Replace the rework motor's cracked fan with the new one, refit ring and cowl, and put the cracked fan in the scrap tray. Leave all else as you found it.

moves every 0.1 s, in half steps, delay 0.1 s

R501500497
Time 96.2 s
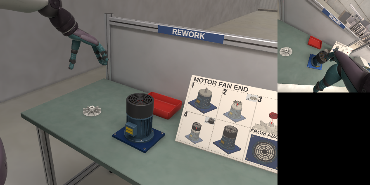C526 R457571455500600500582500558096t515488623i521606624m504606625r487607622l472604602e377501373

B505500500
B518500500
R502500499 B534500500
B545500501
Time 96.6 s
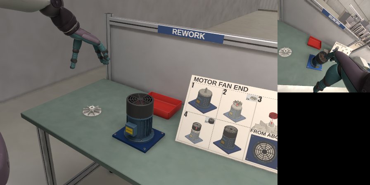C526 R459571457500600500582500558096t515488623i521606624m504606625r487607622l472604602e379501375

B545500501
B535500500
B517500500
hold
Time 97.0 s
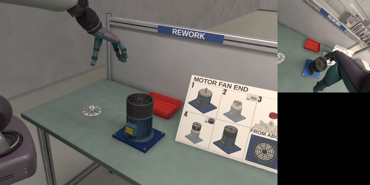C526 R475572468500600499582501558096t515488623i521606624m504606625r487607622l472604602e393501385

hold
hold
hold
hold
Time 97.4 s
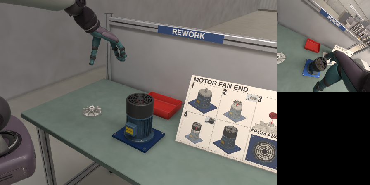C526 R473571467500600500582500558096t515488623i521606624m504606625r487607622l472604602e393501385

hold
hold
hold
Rt500497499i500504498m500501499
Rt500490495i500512494m500508496r500504498l500502499
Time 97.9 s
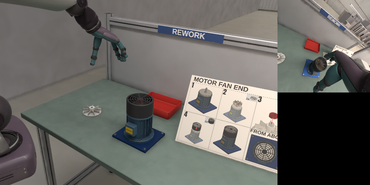C526 R474571467500600500582500558096t515488623i521606624m504606625r487607622l472604602e394501385

Rt500482490i500517490m500512493r500512493l499507495
Rt501481487i500521485m500519487r500515490l499513490
Rt500486488m500513490r500516488l499514488
Rt503492492i500510490m500511491r500510492l498514486
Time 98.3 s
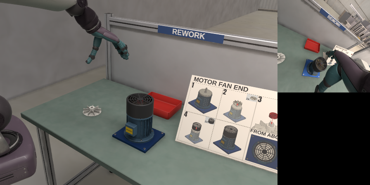C526 R474571467500600500582500558096t515469612i521624614m504622615r487620614l471613596e394501385

Rt500497496i500504495m500506495r500509493
hold
R502502499t498503503i500493505m500495504r500495504l501497504
R519516500500496500500t499504505i500495505m500495505r500494505
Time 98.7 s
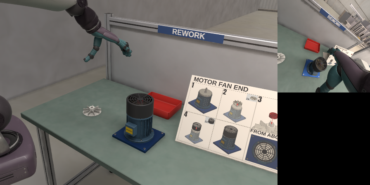C526 R474571467500600500582500558096t516464606i521629607m504630609r487630605l470623586e394501385

R539536502500492500500t499504504i500495504m500495504l501497503
R564558505500486500500t500504504i500496503m500496503r500497502
R578574508500482500500t500504503
R585584509502478499500i500499500m500499500r500499501
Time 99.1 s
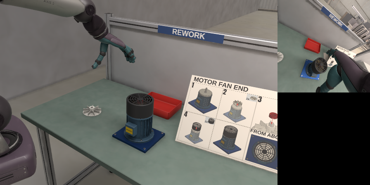C526 R481578468500600499578501562096t515469612i521622613m504623614r487623611l472617593e398500389

R587588508502476499500t500508504i500495502m500496501
R584590507502476499500t500501500i500501500m500499500
R580592507502476499500t500506503i500496502m500497501
R570592506502480499500t500497498i500502499m500502500
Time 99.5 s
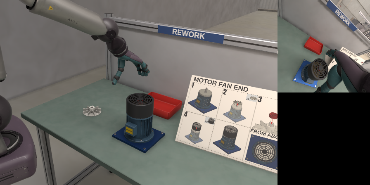C526 R495594470500600499568501573096t515474615i521621614m504621615r487623612l472617593e412502401

R557588505502482499500
R536578501502488499500i500503499
R516568499502492499500t500501501i500498502m500496503r500495504l500495505
R504556500t500505504i500496503m500495504
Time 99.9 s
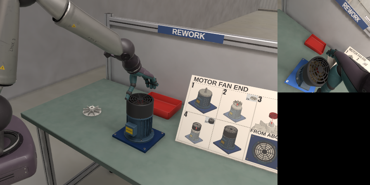C526 R505610471500600500560500580096t515473614i521621614m504621616r487622612l472615594e431507406

R499548498i500495504m500495504r500494504l500495504
R499532498i500496503m500495503r500494504l500491506
R499516498i500495503m500494503r500494504l500491506
Rt501502500i500499500m500494503r500494503
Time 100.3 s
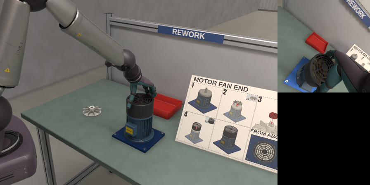C526 R506617471500600500560500580096t515478618i521616618m504615620r488614618l472602603e436509407

Rt501503502m500501500r500494503l500496502
Rt500504502m500501499r500494502l500496502
Ri500501500r500499500
R498500497t500507504i500501500r500500499
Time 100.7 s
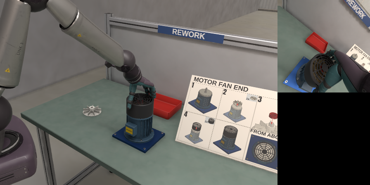C526 R505617471500600500560500580096t515481620i521617617m504616620r487610620l472598606e436509407

Rr500501500l500498501
Rt500506503r500501500l500498501
Rt500509503i500495502m500497501r500499500l500510494
Rt500524505i500487505m500492502r500495502
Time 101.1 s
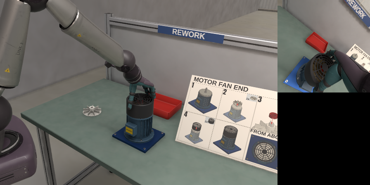C526 R505617471500600500560500580096t515485622i521618617m504616620r487612619l472598605e436509407

Rt501541504i500479507m500487503r500493502
Rt501546503i499477507m500486503
Rr501492502
Rm501486503
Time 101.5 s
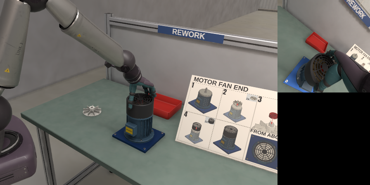C526 R505617471500600500560499580096t515490623i521616618m503615620r487610620l473604602e436509406

Rt500542502
hold
hold
R499490498
R499478498
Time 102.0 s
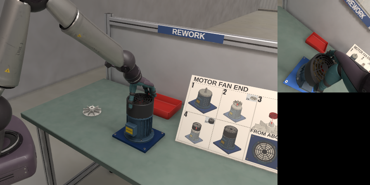C526 R505617471500600501560499580096t516490623i521616618m503615620r487610620l473605602e436509406

R499460498
R497444499
R487424501
R470416509
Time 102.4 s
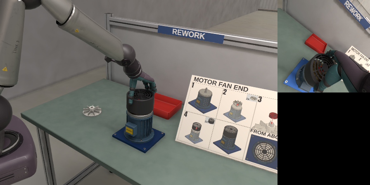C526 R505610471500600500560500580096t516490623i521616618m503615620r487610620l473605602e432508406

R441422522t499541502m501485503l499503498
R412444536
R391478544
R381510547
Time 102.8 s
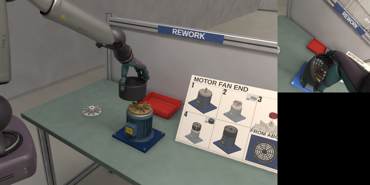C526 R494598476500600500560500580096t515490623i521616618m504615621r487610620l472606601e421504405

R385542545
R394568542
R409588535t498541502m501485502r502492502
R420604530
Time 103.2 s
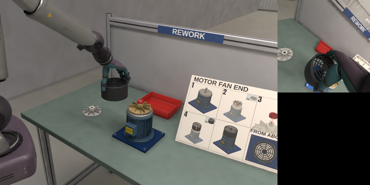C526 R473608485500600500560500580096t515490623i521616618m504615620r487610620l472606601e413503407

R435616524
R448624518
R462628511
R475624506
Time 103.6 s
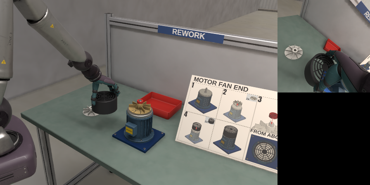C526 R464629489500600500560500580096t515490623i521616618m504615620r488610620l472606601e418508421

R484606501
R492586498t498530503i499483505m501489502r501493502
R496562498t499510502i500494502m500496501r500498501l500501500
R498544497t500499499i500501499m500501499r500501499
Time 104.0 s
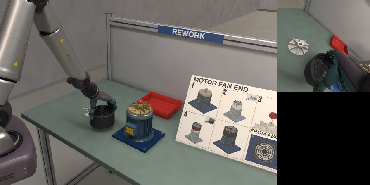C526 R462645489500600500560500580096t515490623i521616618m504615620r487610620l472606601e424514431

R501522497t500497499i500504498m500504498r500504498l500503498
Rt500496498i500505496m500505496r500504497l500505496
R501500497t502487492i500509493m500508494r500509494l499512490
Rt501486492i500505496m500504497r500509494
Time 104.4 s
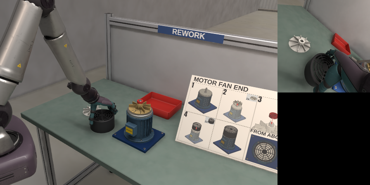C526 R462649489500600500560500580096t515485621i522620615m504619617r487614617l472610599e428517435

Rt500490494i500500501
Rl500502498
Rt499498499m500499500
hold
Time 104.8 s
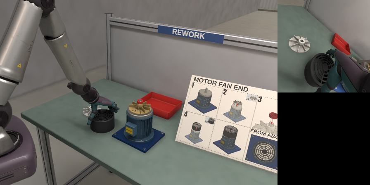C526 R462649489500600500560500580096t515473614i521622614m504622615r487622612l471619591e428517435

hold
R500498496
R500496496
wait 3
R498476497
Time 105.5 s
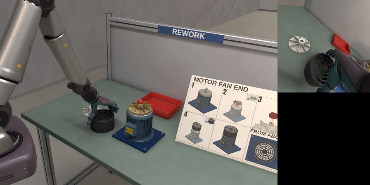C526 R462649489500600500560500580096t515472614i521622614m504622615r487622612l471619591e428517435

R498454497
R498442497
R500448496
R501466497
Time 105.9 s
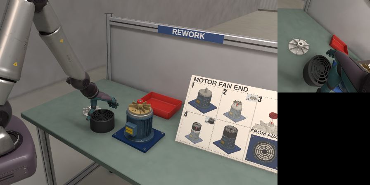C526 R462642489500600500560500580096t515472614i521622614m504622615r487622612l471619591e424513431

hold
hold
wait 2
Rt500501501i500498502m500499501r500498501
Rt500506505i501493506m501496504r500481504l500493506
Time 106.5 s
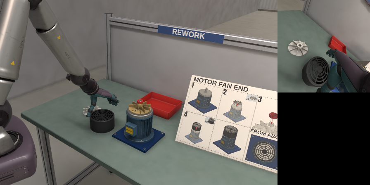C526 R462639489500600500560500580096t515472614i521622614m504622615r487622612l471619591e422511428

Rt501511507i502488508m502490507r501437495l503462516
Rt501513507i502486507m502487508r502425469l506429499
Rt501510505m502489506r502445452l507431466
Rr502479460l505461456
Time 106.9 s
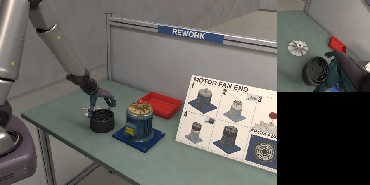C526 R462639489500600500560500580096t515482620i523610622m505613622r488561606l474577606e422511428

Rt499503501l501491472
Rl500500492
R501494497t499505502i500492502m500493501l501501496
R512472493t500517501i500483501m500487500
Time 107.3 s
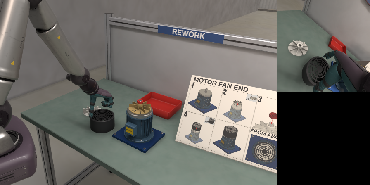C526 R462639489500600500560500580096t515488623i524606624m507607625r490540567l478538563e422511428

R528448488t500516501m500488500
R552424477t500511500i500489500m500488500l500500499
R572416468t500505500i500487500m500488500
R587414463t500502498i500487500m500488500
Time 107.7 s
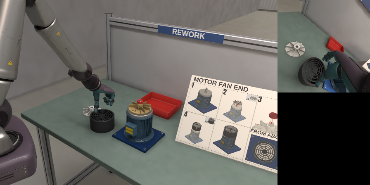C526 R467630487500600500560500580069t515505627i524587625m507591625r490540566l479539560e422507418

R593418460t500501498i500488500m500488500
R597422459t500508499i500495500m500488500
R600428457t500511500i500496500m500495500
R605436457t500512500m500495500
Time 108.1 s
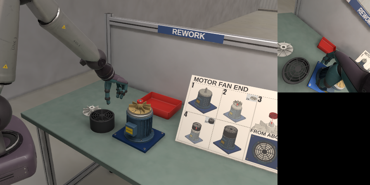C526 R483616480500600500560500580049t515510624i524574625m507575625r490540566l479539560e427506404

R605446457t500502500m500498500
R595468460t501510499i500493499m500492498r500501498l500500498
R580488465t500502500i500499500m500499500r500501500l500500499
R553514475t501514498i499494499m500495499r500500499l500500499
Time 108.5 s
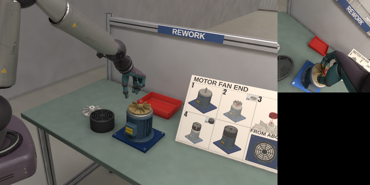C526 R499608474500600500560500580038t515518624i524571625m506571625r490540566l479539560e432507399

R528532485t500503500i500497500m500497501r500500501l500500501
R510542494t500503501
R503540498t499501501i501498501m500496501r500500501
R501526497t500503500i500497500m500495500
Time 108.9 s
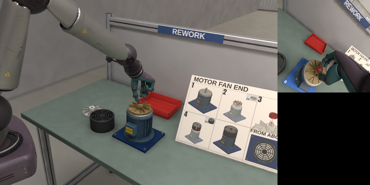C526 R506612471500600500560500580026t515526624i523566625m506567625r490540566l478539559e439510398

Rt500505500i500501500m500495500
R496504498t500505500m500500499
Rt500501500i500499500m500499500
Rt501511496i499492498m499493497r500500498l501500499
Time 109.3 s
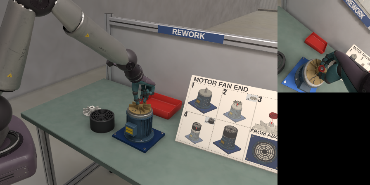C526 R507616471500600500560500580021t515529625i524567625m507564626r490540566l478539560e441511399

Rt502521492i498486496m499486495r500500497l501500497
Rt503528489i498484495m499484493
R498500497r500500497l501500497
Rt504528489r500500497l501501497
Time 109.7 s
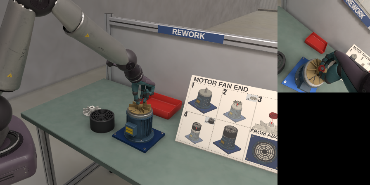C526 R507616471500600500560500580017t515531624i524564625m506563625r490540563l479539557e441511399

Rm500485493
Ri497485495r500500497l500500498
Rl500500498
Rr500501497l500500498
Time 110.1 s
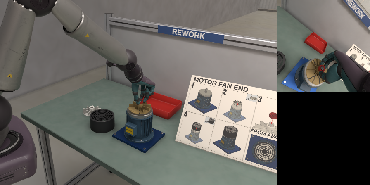C526 R507616471500600500560500580017t515531624i524564625m506563625r490540560l479540554e441511399

hold
hold
R496492498r499501498l500501499
R496486498
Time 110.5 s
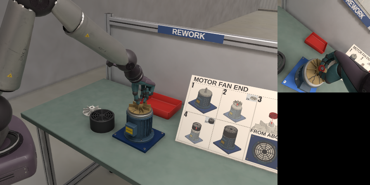C526 R507616471500600500560499580017t515531624i524564625m506563625r490541558l479540552e441511399

hold
hold
Rt503524490i497485495m500487494r500502499l500501499
Rt504527489i497484495m499485494
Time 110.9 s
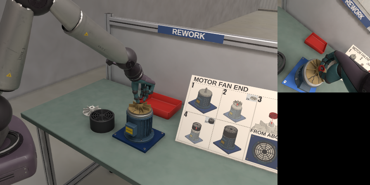C526 R507615471500600500560500580017t515532624i524565625m506562625r490542556l478541551e440510398

hold
R498494497t503525490i498484495m499486494
R501480494t502521492i498486495m501488495
R506466487t502519493m501489495
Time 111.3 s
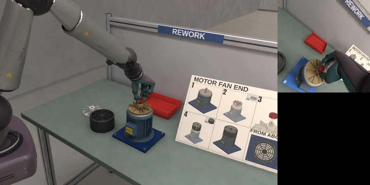C526 R507614471500600500560500580017t516532624i524565625m505562625r490543556l478542551e440510398

R521464466t501517494i498488496m500490496e488492484
R540476443t500512497i499493498m500494498
R557504420t500511497m500495498
R566532408
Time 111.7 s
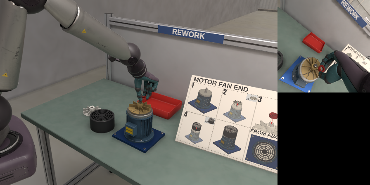C526 R511609465500600500560500580018t515530624i524564625m506562625r490543556l478542551e438509396

R566556408i499494499
R561574413
R552590424m500495498
R544600433t500511497i499494498
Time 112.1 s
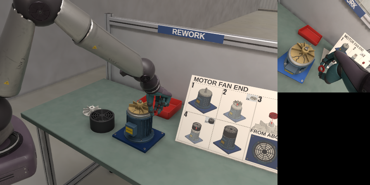C526 R522619449500600500560500580019t515530624i524565625m506562625r490543556l478542551e447514387

R535610446
R528616457
R519618470
R512612478
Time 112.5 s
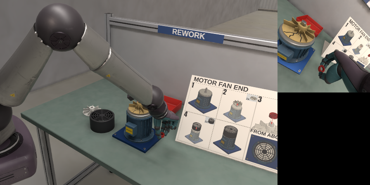C526 R528639440500600500560500580019t515530624i524564625m506562625r490543556l478542551e460526379

R506594487t501512497
R501574494t501508498i499496499m500496499
R499550498t500503500i500499500m500499500
R497534499t500499500i500501500m500501500
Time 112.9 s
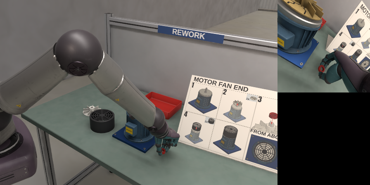C526 R530655438500600500560500580019t515529624i524565625m506562626r490543556l478542551e470538374

R499518498t500497500i500503500m500503500
Rt500495500i500505500m500505500
Rt500493500i500508500m500510500r500498504l500499504
Rt500493500i500504500l500499503
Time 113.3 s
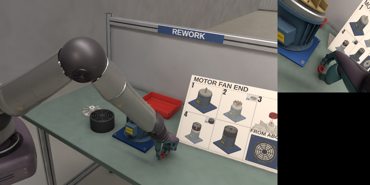C526 R530658438500600500560500580027t515525624i524569625m506566626r490543556l478542551e472541374

Rt500495500r500498507l501498505
Rt500499500r500499504l501499502
Rr500500504l500500502
R497500502r500500502l500500502
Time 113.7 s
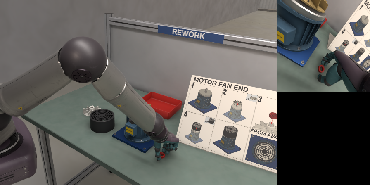C526 R530658438500600500560500580037t515520624i524572625m506573625r490541562l478540556e472541374

Rm500500499r500500502
Rr500500502
Rt501501500l501500502
Rm500499500r500499501
Rm500499501
hold
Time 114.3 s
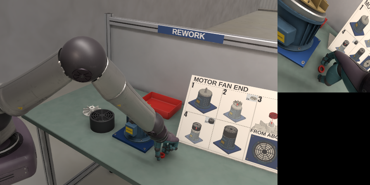C526 R530658438500600500560500580037t514521624i524572625m506572625r490540566l479540559e472541374

R497484499
R497460499t501501500
R497426502
R493398507
R486382516
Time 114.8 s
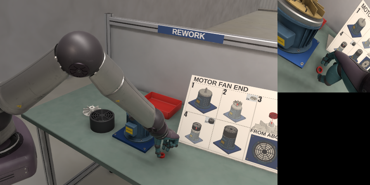C526 R530653438500600500560500580036t515521624i524572625m506572626r490540566l479540559e469537375

R480378524
R474380535
R466386544
R457396557
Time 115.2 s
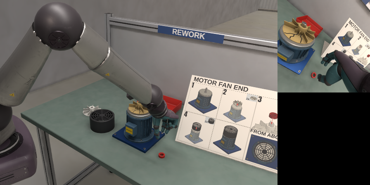C526 R527633442500600500560500580036t515521624i524572625m506572626r490540566l479540559e458523379

R449406566
R442418578
R437434585
R434456587
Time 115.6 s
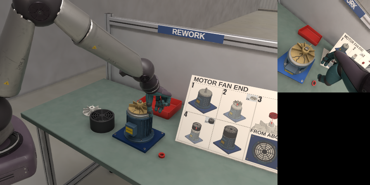C526 R519616453500600500560500580036t515521624i524572625m506572626r490540566l479540559e446513388

R436480584
R449504569
R463524546
R480536524t500505500i500495500m500494500
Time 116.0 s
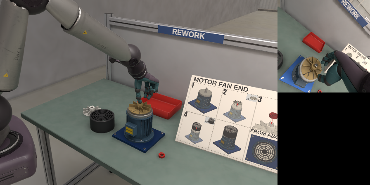C526 R509611468500600500560500580036t515521624i524572625m506572626r490540566l479540559e439509397

R491540508
R498532501t500505500i500495500m500494500
R499520498t500504500i500495500m500494500
Rt500504500i500499500m500499500
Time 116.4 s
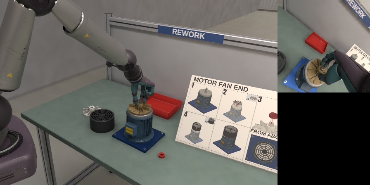C526 R506617471500600500560500580026t515526624i524567625m506566626r490540566l479540559e441511400

Rt499500500i500499500m500499499
Rt500506498i499497499m500496498
R498500497t501512497i499493498m500492497r500500497l500500498
Rt502516495i499491497m500490496
Rm499491497r500500497l501500497
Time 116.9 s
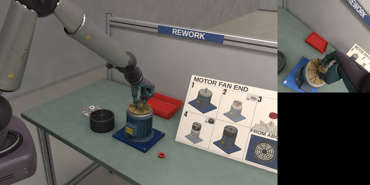C526 R506618471500600500560500580021t515529624i524565625m507565625r490540564l479540558e442511400

Ri499491498r500500497
Ri498491498m499491497l501501498
R499490498r500500497l500500498
R499474498l500500498
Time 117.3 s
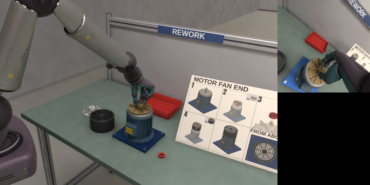C526 R506618471500600500560500580020t515529624i524565625m506564625r490540561l479540555e442511400

R499450498r500501497l500500498
R499428498t501512497i499492498m500493498l500501498
R504422510t500510498i499494498m501494498r500501498l500501498
R512430528r500501498
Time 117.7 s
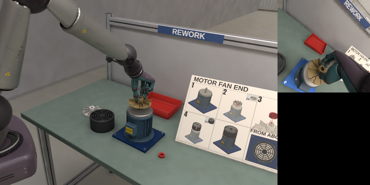C526 R507608472500600500560500580021t516528624i524565625m506564625r490541558l479541552e436508399

R524454558l500501499
R537484587500502500500r500501499l500501499
R545512608
R549532618500502500500
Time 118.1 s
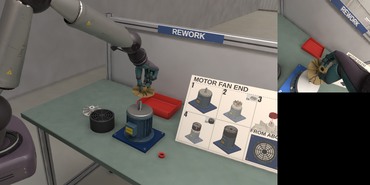C526 R511603482500600500561500580021t515528624i524565625m507564625r490542556l478542551e438510403

R549546618500502500500t501513497i499494499r499502499
R547554614t501515495i499493498m499493497
R547562612502504499500t501517495i499492498m499492497
R545566608
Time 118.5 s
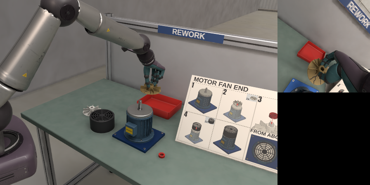C526 R520611503499600499561501579021t515529624i524565625m506564625r490543556l478542551e448520419

R544572607501504497500
R544578602
R541584597502504499500
R539588586
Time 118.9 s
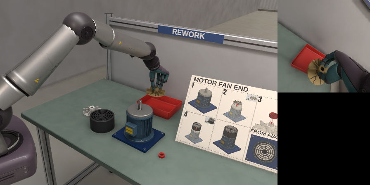C526 R528624521499600499563501578021t515529624i524565625m506564625r490543556l478542551e456537436

R530584568
R520572544
R512550523
R504526507
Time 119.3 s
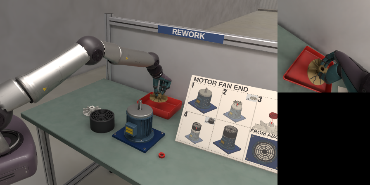C526 R533638533499600499564501577020t515529624i524565625m506564625r490543556l478542551e461557447

hold
hold
R501498497
hold
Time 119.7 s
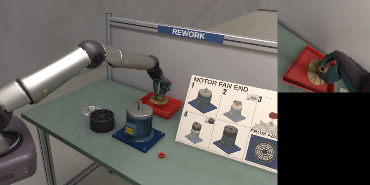C526 R533640534500600500564500577020t515529624i524565625m506564625r490543556l478542551e461561448

hold
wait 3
R501498494
hold
hold
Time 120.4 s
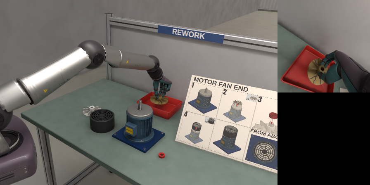C526 R534640534500600500564500577020t515529624i524565625m506564625r490543556l478542551e461561448

R498496497
hold
R498496497
R500502496
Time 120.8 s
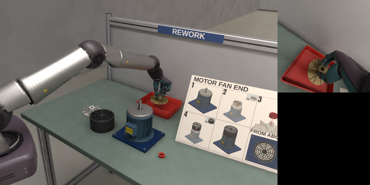C526 R534640534500600500564500577020t515529624i524565625m506564625r490543556l478542551e461561448

R500520496
R500540496
R499554498
R499556498t500512497i499494498m500494498
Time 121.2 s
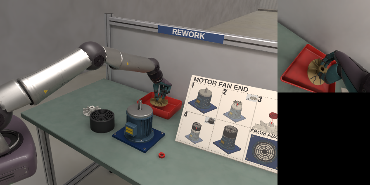C526 R534646533500600500564500577020t515529624i524565625m506564625r490543556l478542551e462564448

R499548498t500504499i500498499m500498499
R498536497t500499500i500501500m500501500
R498520497t500497500i500503500m500503500
Rt500495500i500505500m500505500
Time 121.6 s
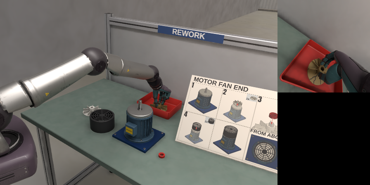C526 R534653534500600500564500577024t515527624i524566625m506565625r490543556l478542551e463568449

Rt500494500i500506500m500507500r500498504l500498504
Rt500496500l500499503
Rr500498507l501498506
R500492496r500500504l500500503
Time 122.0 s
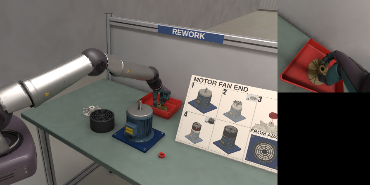C526 R533653534500600500564500577035t515522624i524572625m506572625r490541559l478541554e463568449

R498470497500498500500r500500504l500500503
R491446496500492500500l500500502
R465430493500480500500r500500502
R437430489500468500500r500500502
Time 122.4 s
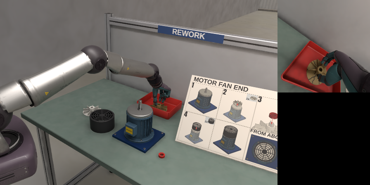C526 R532647533500600500560500580036t515521624i524572625m506573625r490541564l478540558e463563447

R413442485500460500500l501500501
R401456484500456500500r500499501
R396472484500454500500l501499501
R399480485500454500500
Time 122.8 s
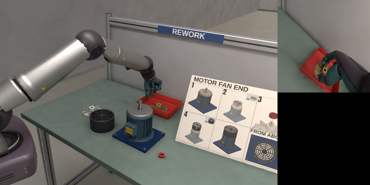C526 R518639532500600500542500591036t515521624i524572625m506573625r490541566l479540559e462551441

R402486485500454500500
R403490484501454502500
R404494486501454502500
R406498485501454502500
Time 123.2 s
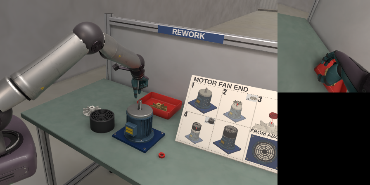C526 R501637530501600500516500599036t515521624i524572625m506573625r490540566l479539560e463544433

R409498486501454502500
R408500484499454503500
R408502484498454501500
R406506485500454500500
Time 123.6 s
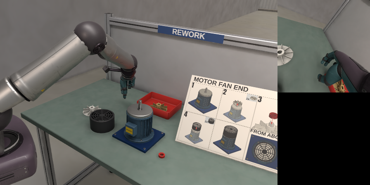C526 R485637527500600500488500599036t515521624i524572625m506573625r490540566l479539560e465542428

R404508486500454500500
R403510484501454502500
R401512484499454503500
R399516485500454500500
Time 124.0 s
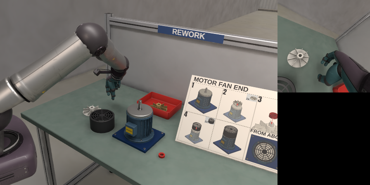C526 R469638525500600500461500592036t515521624i524572625m506573625r490540566l479539560e467543426

R395522485500456500500
R397526486500458500500
R416532486498466501500
R439534488500474500500
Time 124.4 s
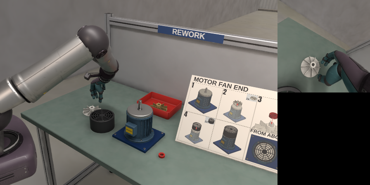C526 R449643523500600500436500577036t515521624i524572625m506573625r490540566l479539560e468546428

R467524492501484502500
R485512495
hold
hold
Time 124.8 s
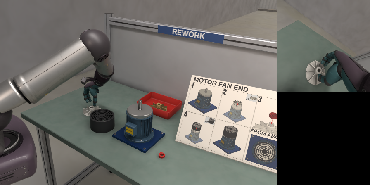C526 R445647522500600500431500572036t515521624i524572625m506573625r490540566l479539560e468548429

R497516499
R497532502t500505500i500495500m500495500
R497542502
R498536501i500495500m500495500
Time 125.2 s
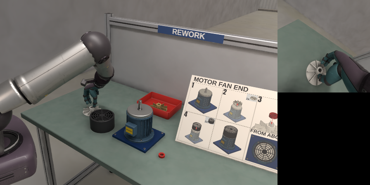C526 R445650523499600500431500573031t515523624i524570625m506570626r490540566l479539560e469550430

R499522498t500504500i500495500m501495500
R500510496i500495500m501495500
Rt500501500i500495500m500494500
Ri499499500m500499499
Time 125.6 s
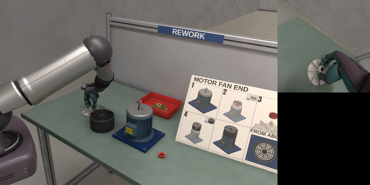C526 R445654523500600500431500573023t515527624i524564625m507565626r490540566l479539560e470553432

R501500497t501508498i499498499m500497498r500500499l500500499
Rt501515496i499496498m500495497r500500497l500500497
Rt502519495i499493498m499492497l501500497
Rt501517495r500500497
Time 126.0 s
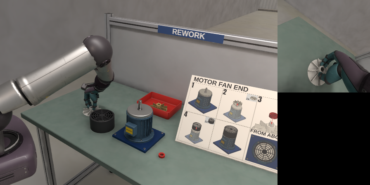C526 R445654523500600500431500573021t515528624i524564625m507565625r490540564l479539558e470553432

Ri499492498m499491497r500500497l501501497
R499494498500502500500
R501474497500510500500r500500497l500500498
R504448495500520500500r500501497l500500498
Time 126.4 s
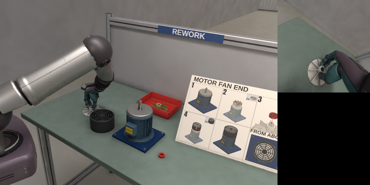C526 R445654523499600500432500573020t515528624i524563625m506564625r490540561l479540554e470553432

R508428490500532500500
R514424484500542500500
R518428480500546500500r500501498l500501499
R523434476500548500500
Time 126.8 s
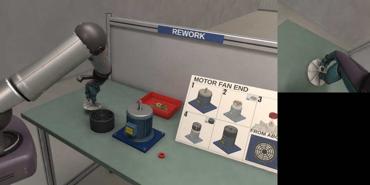C526 R446643522500600500447500585020t515529624i524563625m506564625r490541558l479540553e466543428

R526440474500548500500
R528444473500548500500r500501499l500501499
R530448472499548498500
R532450471499548498500
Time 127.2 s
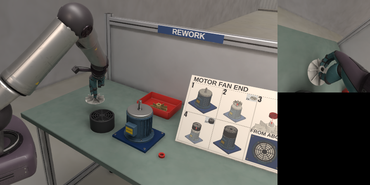C526 R452631517500600500477500597020t515529624i524563625m506564625r490542557l478541551e455526421

R532452471500548500500
R533456470500548500500
R532458468500546500500
R532460468500546500500
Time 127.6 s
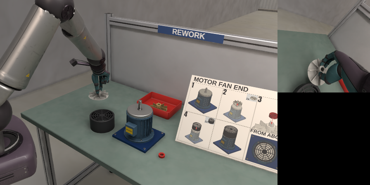C526 R457625513500600500503500600020t515529624i524563625m506564625r490542556l478542551e446518418

R534462467500546500500t500515496r499501499
R534464467499548498500
R535466469499548498500
R535466469499548498500
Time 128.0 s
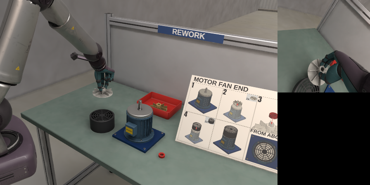C526 R463618507500600500534500594020t514528624i524563625m506564625r490543556l478542551e429510418

R537468468500548500500
R537468465500548500500
R537470465500548500500
R537470465499548498500
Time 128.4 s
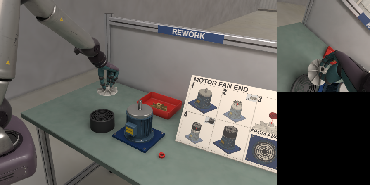C526 R469613503499600500557500582020t514528624i524563625m506564625r490543556l478542551e419507420

R537472465499548498500
R537472465499548498500
R537474465499548498500
R539476464500548500500
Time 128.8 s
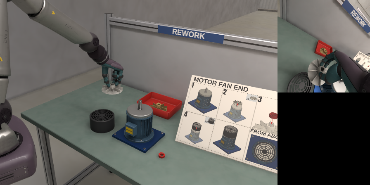C526 R475608497500600500578500563020t514528624i524563625m506564625r490543556l478542551e409506422

R539476464500548500500
R541476463500548500500
R542478462499546498500
R542480462499546498500
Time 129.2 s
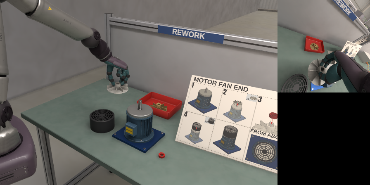C526 R483604491500600500594500535020t514528624i524563625m506564625r490543556l478542551e402508426

R544482461499548498500
R543482459500548500500
R545484458500548500500
R548486456500548500500
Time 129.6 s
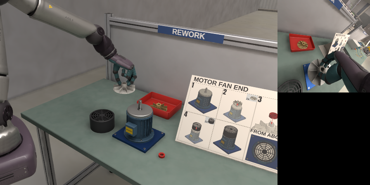C526 R490601485500600500599500510020t514528624i524563625m506564625r490543556l478542551e400509430

R550490455500548500500e501526544
R553494453500548500500
R552502451500548500500
R553510453500546500500
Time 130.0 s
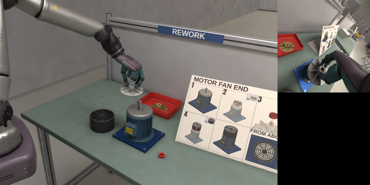C526 R499600478500600500598500481020t514528624i524563625m506564625r490543556l478542551e400513437

R543526459497542499500
R531538469497536499500
R515532482500524500500
hold
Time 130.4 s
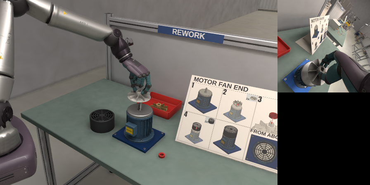C526 R506605471500600499591500458020t514528624i524563625m506564625r490543556l478542551e404519445

R501502494500504500500
hold
hold
R503504501500502500500
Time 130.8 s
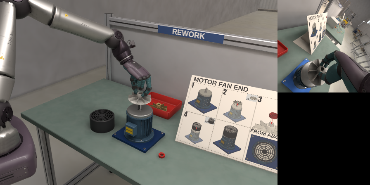C526 R506606471500600499589500455020t514528624i524563625m506564625r490543556l478542551e405521447

R504512502
R503518501
R502524499
R501532497
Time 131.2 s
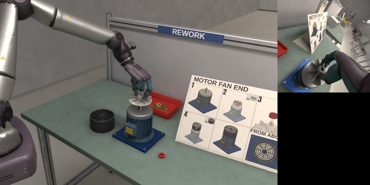C526 R507608472500600499589500454020t514528624i524563625m506564625r490543556l478542551e406522449

R500542496t501512497i499494498m501494498
R500546496t500504499i499498499m500498499
R500542496t500499500i500501500m500501500
R500528496t500498500i500504500m499504500
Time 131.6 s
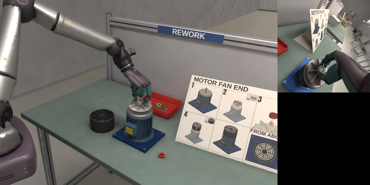C526 R507616472500600499589500454023t514526624i524563625m506565625r490543556l478542551e407525452

Rt500496500i500506500m500505500
Rt500494500i500508500m500507500r500498504l501498502
Rr500499504l501498505
Rt501499500r500498507l500499504
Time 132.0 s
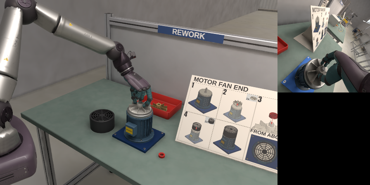C526 R507618471500600499589500454034t514522624i524570625m506571625r490542558l478540552e407526453

Rl500499503
Rr500501503l500500502
R499494498r500500502
R499474498r500500502l501500502
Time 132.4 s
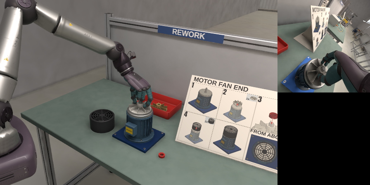C526 R507618472500600499589500454036t515522624i524572625m506573625r490541563l478539557e407526453

R501452494
R512440481502492499500r500500502l500500502
R524448462500482500500l500500502
R538468439500470500500
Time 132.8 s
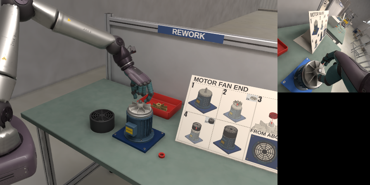C526 R508611470500600500590500456036t515522624i524572625m506573625r490541566l478539559e407523450

R549490423500462500500
R550510417500458500500m501499500
R550526420502456499500
R545540428502456499500
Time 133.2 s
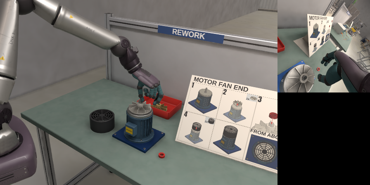C526 R517610456500600499598500481036t515522624i524572625m507572625r490541566l478539560e415515437

R542548434502456499500
R536556440500456500500
R532562445500458500500
R527568453502458499500
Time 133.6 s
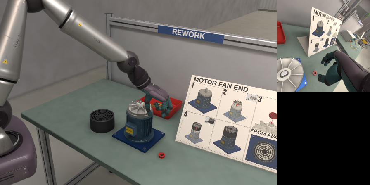C526 R523619447500600499600500504035t515522624i524572625m507572625r490541566l478539560e425513429

R523574458502458499500
R520582464502456499500
R517588471502456499500
R512592478503458501500
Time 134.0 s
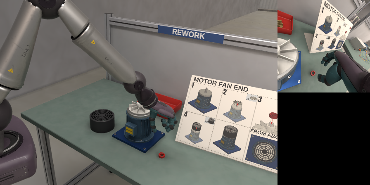C526 R527632440500600499596500529035t515522624i524572625m507572625r490541566l478539560e442515413

R509594485503460501500
R505582490503468501500
R501566494502476499500
R499538498502486499500
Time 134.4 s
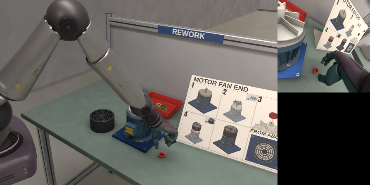C526 R529647437500600500587500550035t515522624i524572625m507572625r490541566l478539560e460524395

hold
hold
R497500499
hold
hold
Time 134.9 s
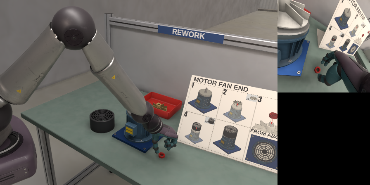C526 R529651437500600500584500554035t515522624i524572625m507572625r490541566l478539560e464528391

hold
R498500501
R497502502
hold
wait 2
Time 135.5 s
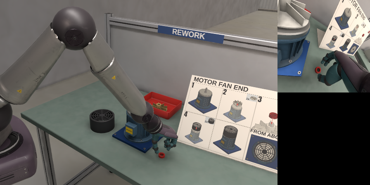C526 R529651438500600500584500554035t515522624i524572625m507572625r490541566l478539560e464528391

R498514501
R498530501t500505500i500496500m500495500
R498540501
R500536500i500496500m500495500
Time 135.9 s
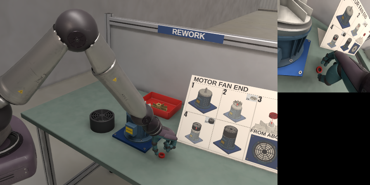C526 R529655438500600500584500554031t515524624i524570625m507569625r490541566l478539560e465530392

R499522498t500504500i500496500m500495500
Rt500504500i500496500m500495500
Ri500496500m500495500
Rt500499500i500496500m500499500
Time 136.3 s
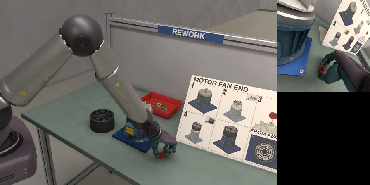C526 R529658438500600500584500554022t515528624i524566625m507564626r490541566l478539560e468533393

Rt500501500i499500500m499499499
Rt500508498i499498499m499496498r500500499l501500499
Rt501515496i499496498m499493497r500500497l501500497
Rt501519495i499493498m500491497
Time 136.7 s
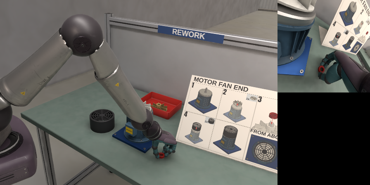C526 R529658438500600500584500554020t515528624i523565625m506563625r490541566l479539559e468533393

Rt501517495r500500497l501500497
R498494501i499492498r500500497l501500497
R498474501500498500500
R497446502500496500500r500500497l500500498
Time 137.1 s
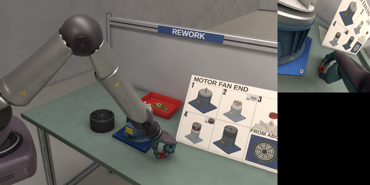C526 R529658438500600500584500554019t516530624i524564625m506562625r490540562l479539555e468533393

R496412505500490500500l500500498
R490392511500486500500r500501497l500500498
R485382518500484500500
R479380527500482500500r500501497l500501498
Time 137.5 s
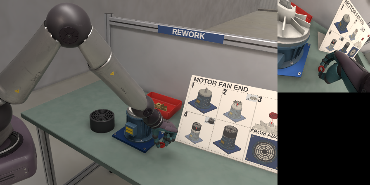C526 R528644439500600500581500558018t516530624i524564625m506562625r490541559l479539553e462526388

R471384537500480500500
R464388548500480500500
R456398558500480500500r500501499l500501500
R450406568501480502500
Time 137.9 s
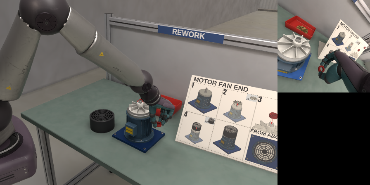C526 R524624446501600500574500567018t516530624i524564625m506562625r490541557l478540551e452518383

R446418576501480502500
R441432583501480502500
R437452585500482500500
R438474583500484500500
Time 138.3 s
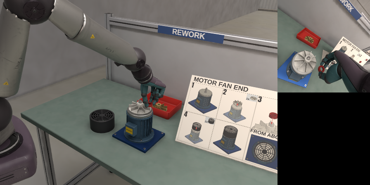C526 R514610460500600500565500576018t516530624i524564625m506562625r490542556l478541551e444513384

R452498563500490500500
R467518542500492500500
R484518519
R493512507
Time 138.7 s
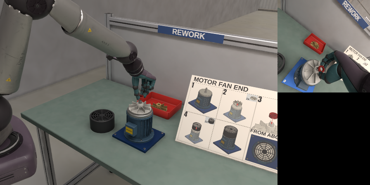C526 R507610470500600500560500580018t516530624i524564625m506562625r490542556l478541551e442511390

hold
hold
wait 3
Rt500515495r499501499l500501499
R499496498
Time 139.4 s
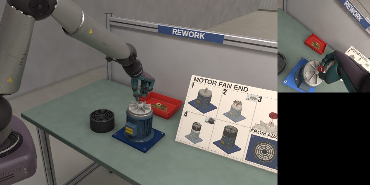C526 R506611471500600500560500580018t516530624i524564625m506562625r490542556l478541551e443512391

hold
hold
hold
R501506497502500496500
R501510497502500492500
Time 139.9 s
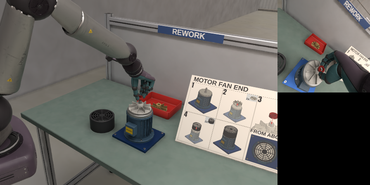C526 R506611471500600500560500580019t515530624i524564625m506562625r489543555l478542550e443512391

R499516498
R497516499
R497516499
R499516498
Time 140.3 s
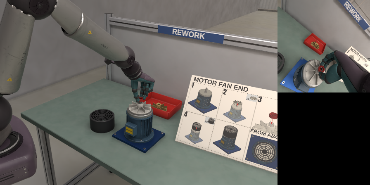C526 R507613471504600501560497580019t515530624i524564625m506562625r489543555l478542550e443512392

R498512497
hold
hold
Rt501519494i499490497m499489495r500500501l501500501
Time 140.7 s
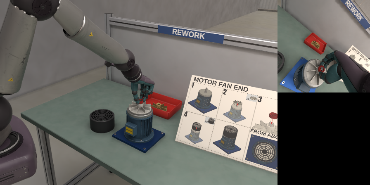C526 R507615471504600501560497580018t515530624i524564625m506563626r489543555l478542550e444512392

Rt503530488i498484495m499483492
R499504498t504535484i497482493m499481490
R499510498t504536484i496481493m499481490
R499514498t504535484r500500499
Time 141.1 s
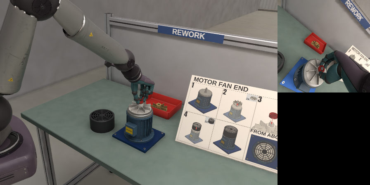C526 R507615471504600501560497580017t515531624i524564625m506562625r490543556l478542551e444512392

R499516498
R501516497m501482492
hold
hold
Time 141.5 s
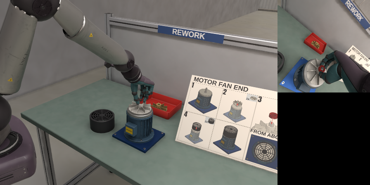C526 R507616471504600501560497580017t515531624i523564625m506561625r490543556l478542551e444513393

R496514498
hold
Rt504533485i498483494m498485493
R496508498t503526491i499487496m498488496l500500499
R496500498t503521493i499490497m499491497
R498494497t503515496i498492498m500493498r500501499
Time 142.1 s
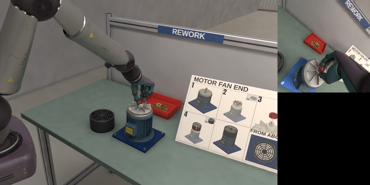C526 R507616471504600501560497580016t514531624i524563625m506561625r490543556l478542551e444513393

R498488497t502507499i498496499m501496499r500501498l500501499
Rr500501499
R496490498l501500500
hold
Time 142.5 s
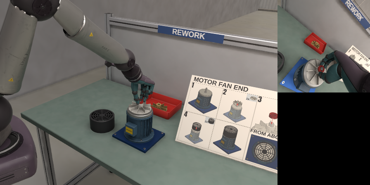C526 R507615471504600500560498580019t515530625i524565625m506562626r490544554l478543550e444512392

hold
Rt500505498i500498499m500495497r500500501l500499501
Rt499489502i500511500m500507500r500497503
Rt500465500i501540495m500532499r499500531l502495514
Rt500447491i499554487m500552491r497533557l501507542
Rt501446480i498548482m498553484r496580548l495547552
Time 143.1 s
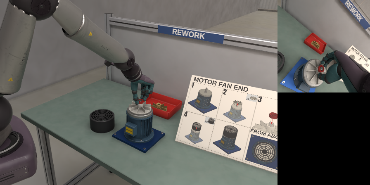C526 R506614471504600500560497580044t514518626i524580626m507574627r490539563l479540554e443512392

Ri497526486r498581520l488585520
Rt500485489i498512492r501551495l492574492
Rm499507494r501517493
R499498498t500498497m499505497r500510494l500511489
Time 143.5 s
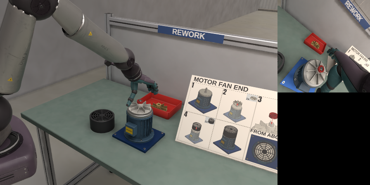C526 R507614471504600501560497580096t515466609i522628608m505626611r487621610l470614595e443512392

R497488499t500504504i500495504m499496504r500499503l502497503
R492470502m500496504r500497503
R473466510i500495504m500495504r500495504
R446482519t500504503i500496503m500496503
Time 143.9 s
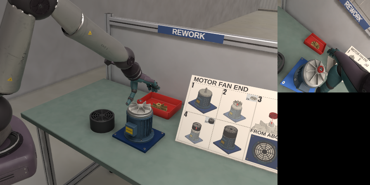C526 R506613471504600501560497580096t515467610i521626610m504626612r488625610l471619591e442511392

R417510530i500497503r500499501
R399534538499500503500t500501500i500501500m500499500
R391550541t500504502i500498501m500499500
R391560541499500503500t500499500i500499500m501500500
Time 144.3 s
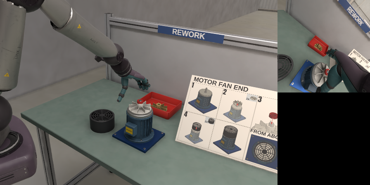C526 R495612476504600501560497580096t515471613i521623613m504622615r487623611l472617592e435508397

R396564538499500503500t500502501i500498501m500499501
R404564535t500503502i500497502m500498501
R410566534499500503500
R416570531
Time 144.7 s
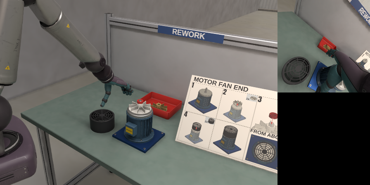C526 R477623483502600500560499580096t515473614i521621614m504621615r487623611l472617592e427507410

R425572527499500503500t500497498i500503499m500502500
R444566520501500502500i500503499
R464552510i500502499
R483530503
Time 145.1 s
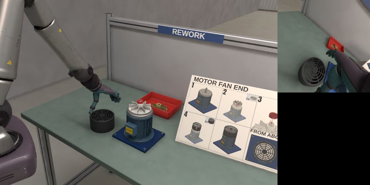C526 R464636489500600500560500580096t515473614i521621614m504622616r487623611l472617592e419510427

hold
R498502497
hold
hold
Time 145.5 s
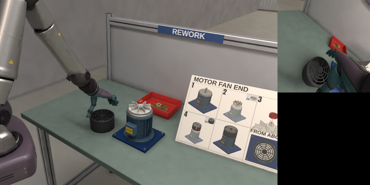C526 R462640489500600500560500580096t515472614i521621614m504622616r487623611l472617592e418512431

hold
R500518500e499512524
R500536500t500503503i500495504m500494504r500495504l500495505
R498550501t500505504
R500546500t500505503i500495504m500494504r500495504l500495504
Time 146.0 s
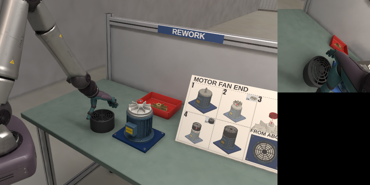C526 R462644490500600500560500580096t515473615i521619616m504619618r488620614l472614595e418514434

R501530497i500494504m500495503r500494504l500492506
Rt500502501i500494504m500495503r500494504l500491506
R500502496t500502501i500498501m500495503r500494503
Rt500503502m500495503r500494503l500496502
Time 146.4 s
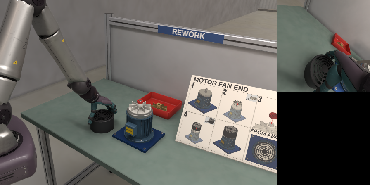C526 R462649490500600500560500580096t515478618i521613621m504612622r488613619l472603603e419518440

Rt500504502m500495503r500494503l500496502
Rt500505503m500494502r500495502l500498501
Rt500508503i500495502m500497500l500504498
Rt500524505i500487504m500493500
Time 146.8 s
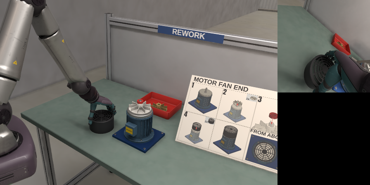C526 R462649490500600500560500580096t515480620i521614620m504610624r488606622l472599605e419518440

Rt501540505i499480505m500488501r500495501
Rt501543503i499478505m500484502r500492502
Rt500540502i499477505m500482502
R502496499t499539502m501481502
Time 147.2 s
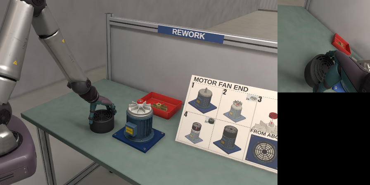C526 R461649490500600500560501580096t516487622i521612620m503612623r487608621l472603603e419518440

R502474499i499476506r502491502
R502446499t498538502
R504410495
R507386493t496537501
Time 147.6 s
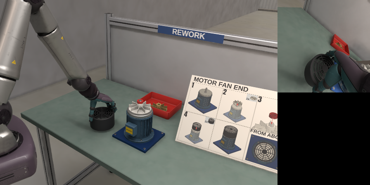C526 R462641490500600500560500580096t517487622i521613620m504612623r487608621l472603603e418513433

R514374492
R521372489t495537502i499474506m501480503
R533374485
R541378479
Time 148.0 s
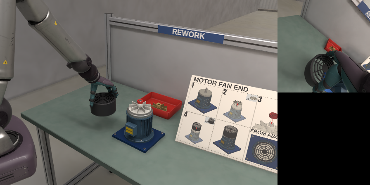C526 R464623489500600500560500580096t517487622i521613620m504613623r487608621l472603603e417506418

R554386474t494536501m501479502
R567396468
R585414462
R598434456
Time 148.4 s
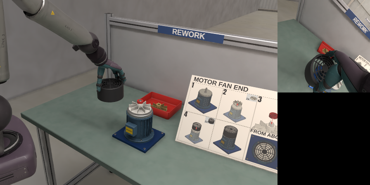C526 R474603484500600500560500580096t516487622i522613620m504613623r487609621l472603603e417503402

R608460450
R611486448t495535502r503489503
R608514450
R597532455
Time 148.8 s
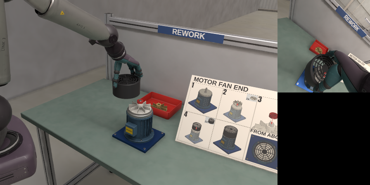C526 R493597476500600500560500580096t515487622i522613620m504613623r487609621l472603603e422503397

R571542466t495534502m501478503r502488503
R545544477
R519530488
hold
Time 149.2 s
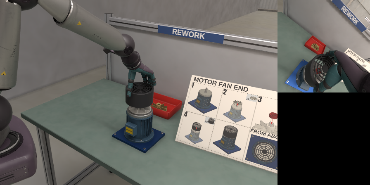C526 R505605471500600500560500580096t514487622i522612620m504612623r488608621l472603603e435508396

hold
hold
hold
R498512501t496533502i498474506r502487503
R499526503498500501500
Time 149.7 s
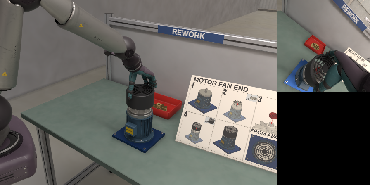C526 R505605471500600500560500580096t514487622i522612620m504612623r488608621l472603603e435508396

R499540503
R500544500
R497538499
R498532497t497532503i497474506
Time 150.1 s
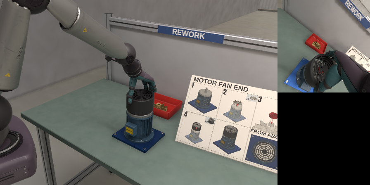C526 R505612471499600499560501580096t514487622i522612620m504612623r488608621l472603603e438509397

R498526497
R498526497
R498528497
R498528497
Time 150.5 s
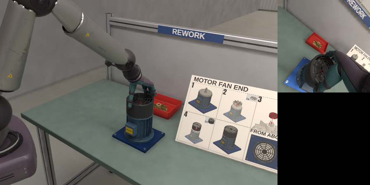C526 R505616472500600500560500580096t514485622i521611621m504611624r488607621l472603603e441511398

R498530497500500500500
R497528495t502543502i499478506m500484502r500493502
hold
hold
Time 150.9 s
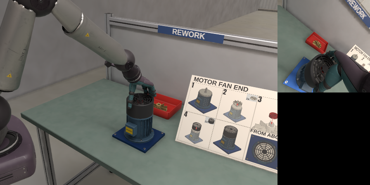C526 R505617472501600499560500580096t515486622i522612620m504612623r487608621l472603603e442511399

hold
hold
R498516497
R498506497
R498498497
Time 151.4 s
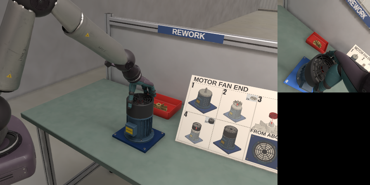C526 R505617471500600499560501580096t516488622i522614620m504613623r487609621l472603603e442511399

R498490497
R498490497
R499490498
hold
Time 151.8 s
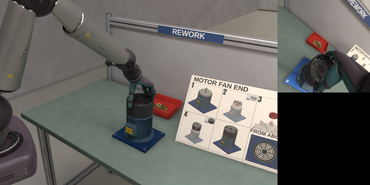C526 R505616471499600499560501580096t516488623i522614620m504613623r487609621l472603603e441511398

R499490498
hold
Rt500531503i499481505m500487502r501493502
R499494498t500510502i500494502m500496501r500498501
R499498498t500499500i500501499m500501499r500501499l500501500
Rt500497500i500503498m500503498r500503498l500503498
Rt500496499i500505497m500505496r500504497l500504497
Rt500489494i499512490m500514488r500514490l499514489
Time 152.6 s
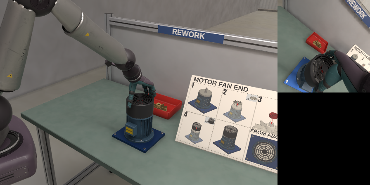C526 R505616471500600500560500580096t516483621i522617618m504617621r487612619l473604602e441511398

R499498498t501483488m500509492r501511492
R498478497t499488491i499504496m500502497l499511491
R497454495t498497497i500497503m500497502r501501499
R488432488t499503501m500497502
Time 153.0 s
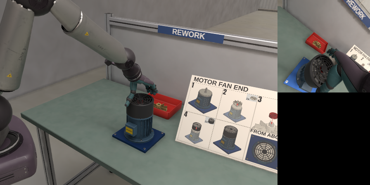C526 R505613471500600500560500580096t515469612i521625611m504623614r488623611l472616594e439510397

R473424479l499503497
R455422464
R437422452
R430426444
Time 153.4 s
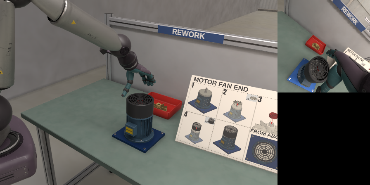C526 R500601468500600500560500580096t515472613i521622614m504622615r488623611l472616593e430506394

R432434446
R444448455
R457462465
R473478479
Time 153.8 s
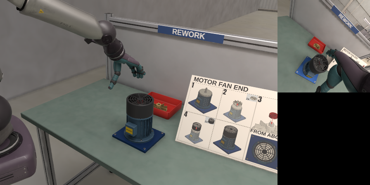C526 R489590459501600500560500580096t515472613i521622614m504622615r488623611l472617593e411501391

hold
hold
R501500497
hold
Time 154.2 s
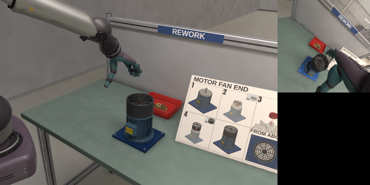C526 R487589458500600500560500580096t515472613i521622614m504622615r488623611l472617592e404501391

hold
hold
hold
hold
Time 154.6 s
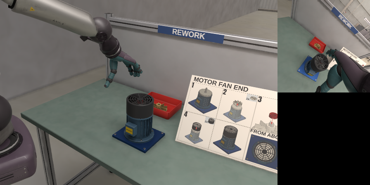C526 R487589458500600500560500580096t515472613i521622614m504622615r488623611l472617592e405501391

hold
hold
hold
hold
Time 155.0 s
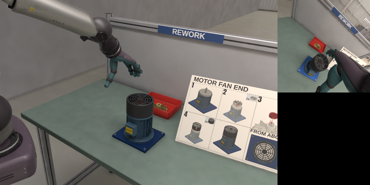C526 R487589458500600500560500580096t515472613i521622614m504622615r488623611l472617592e405501391

done
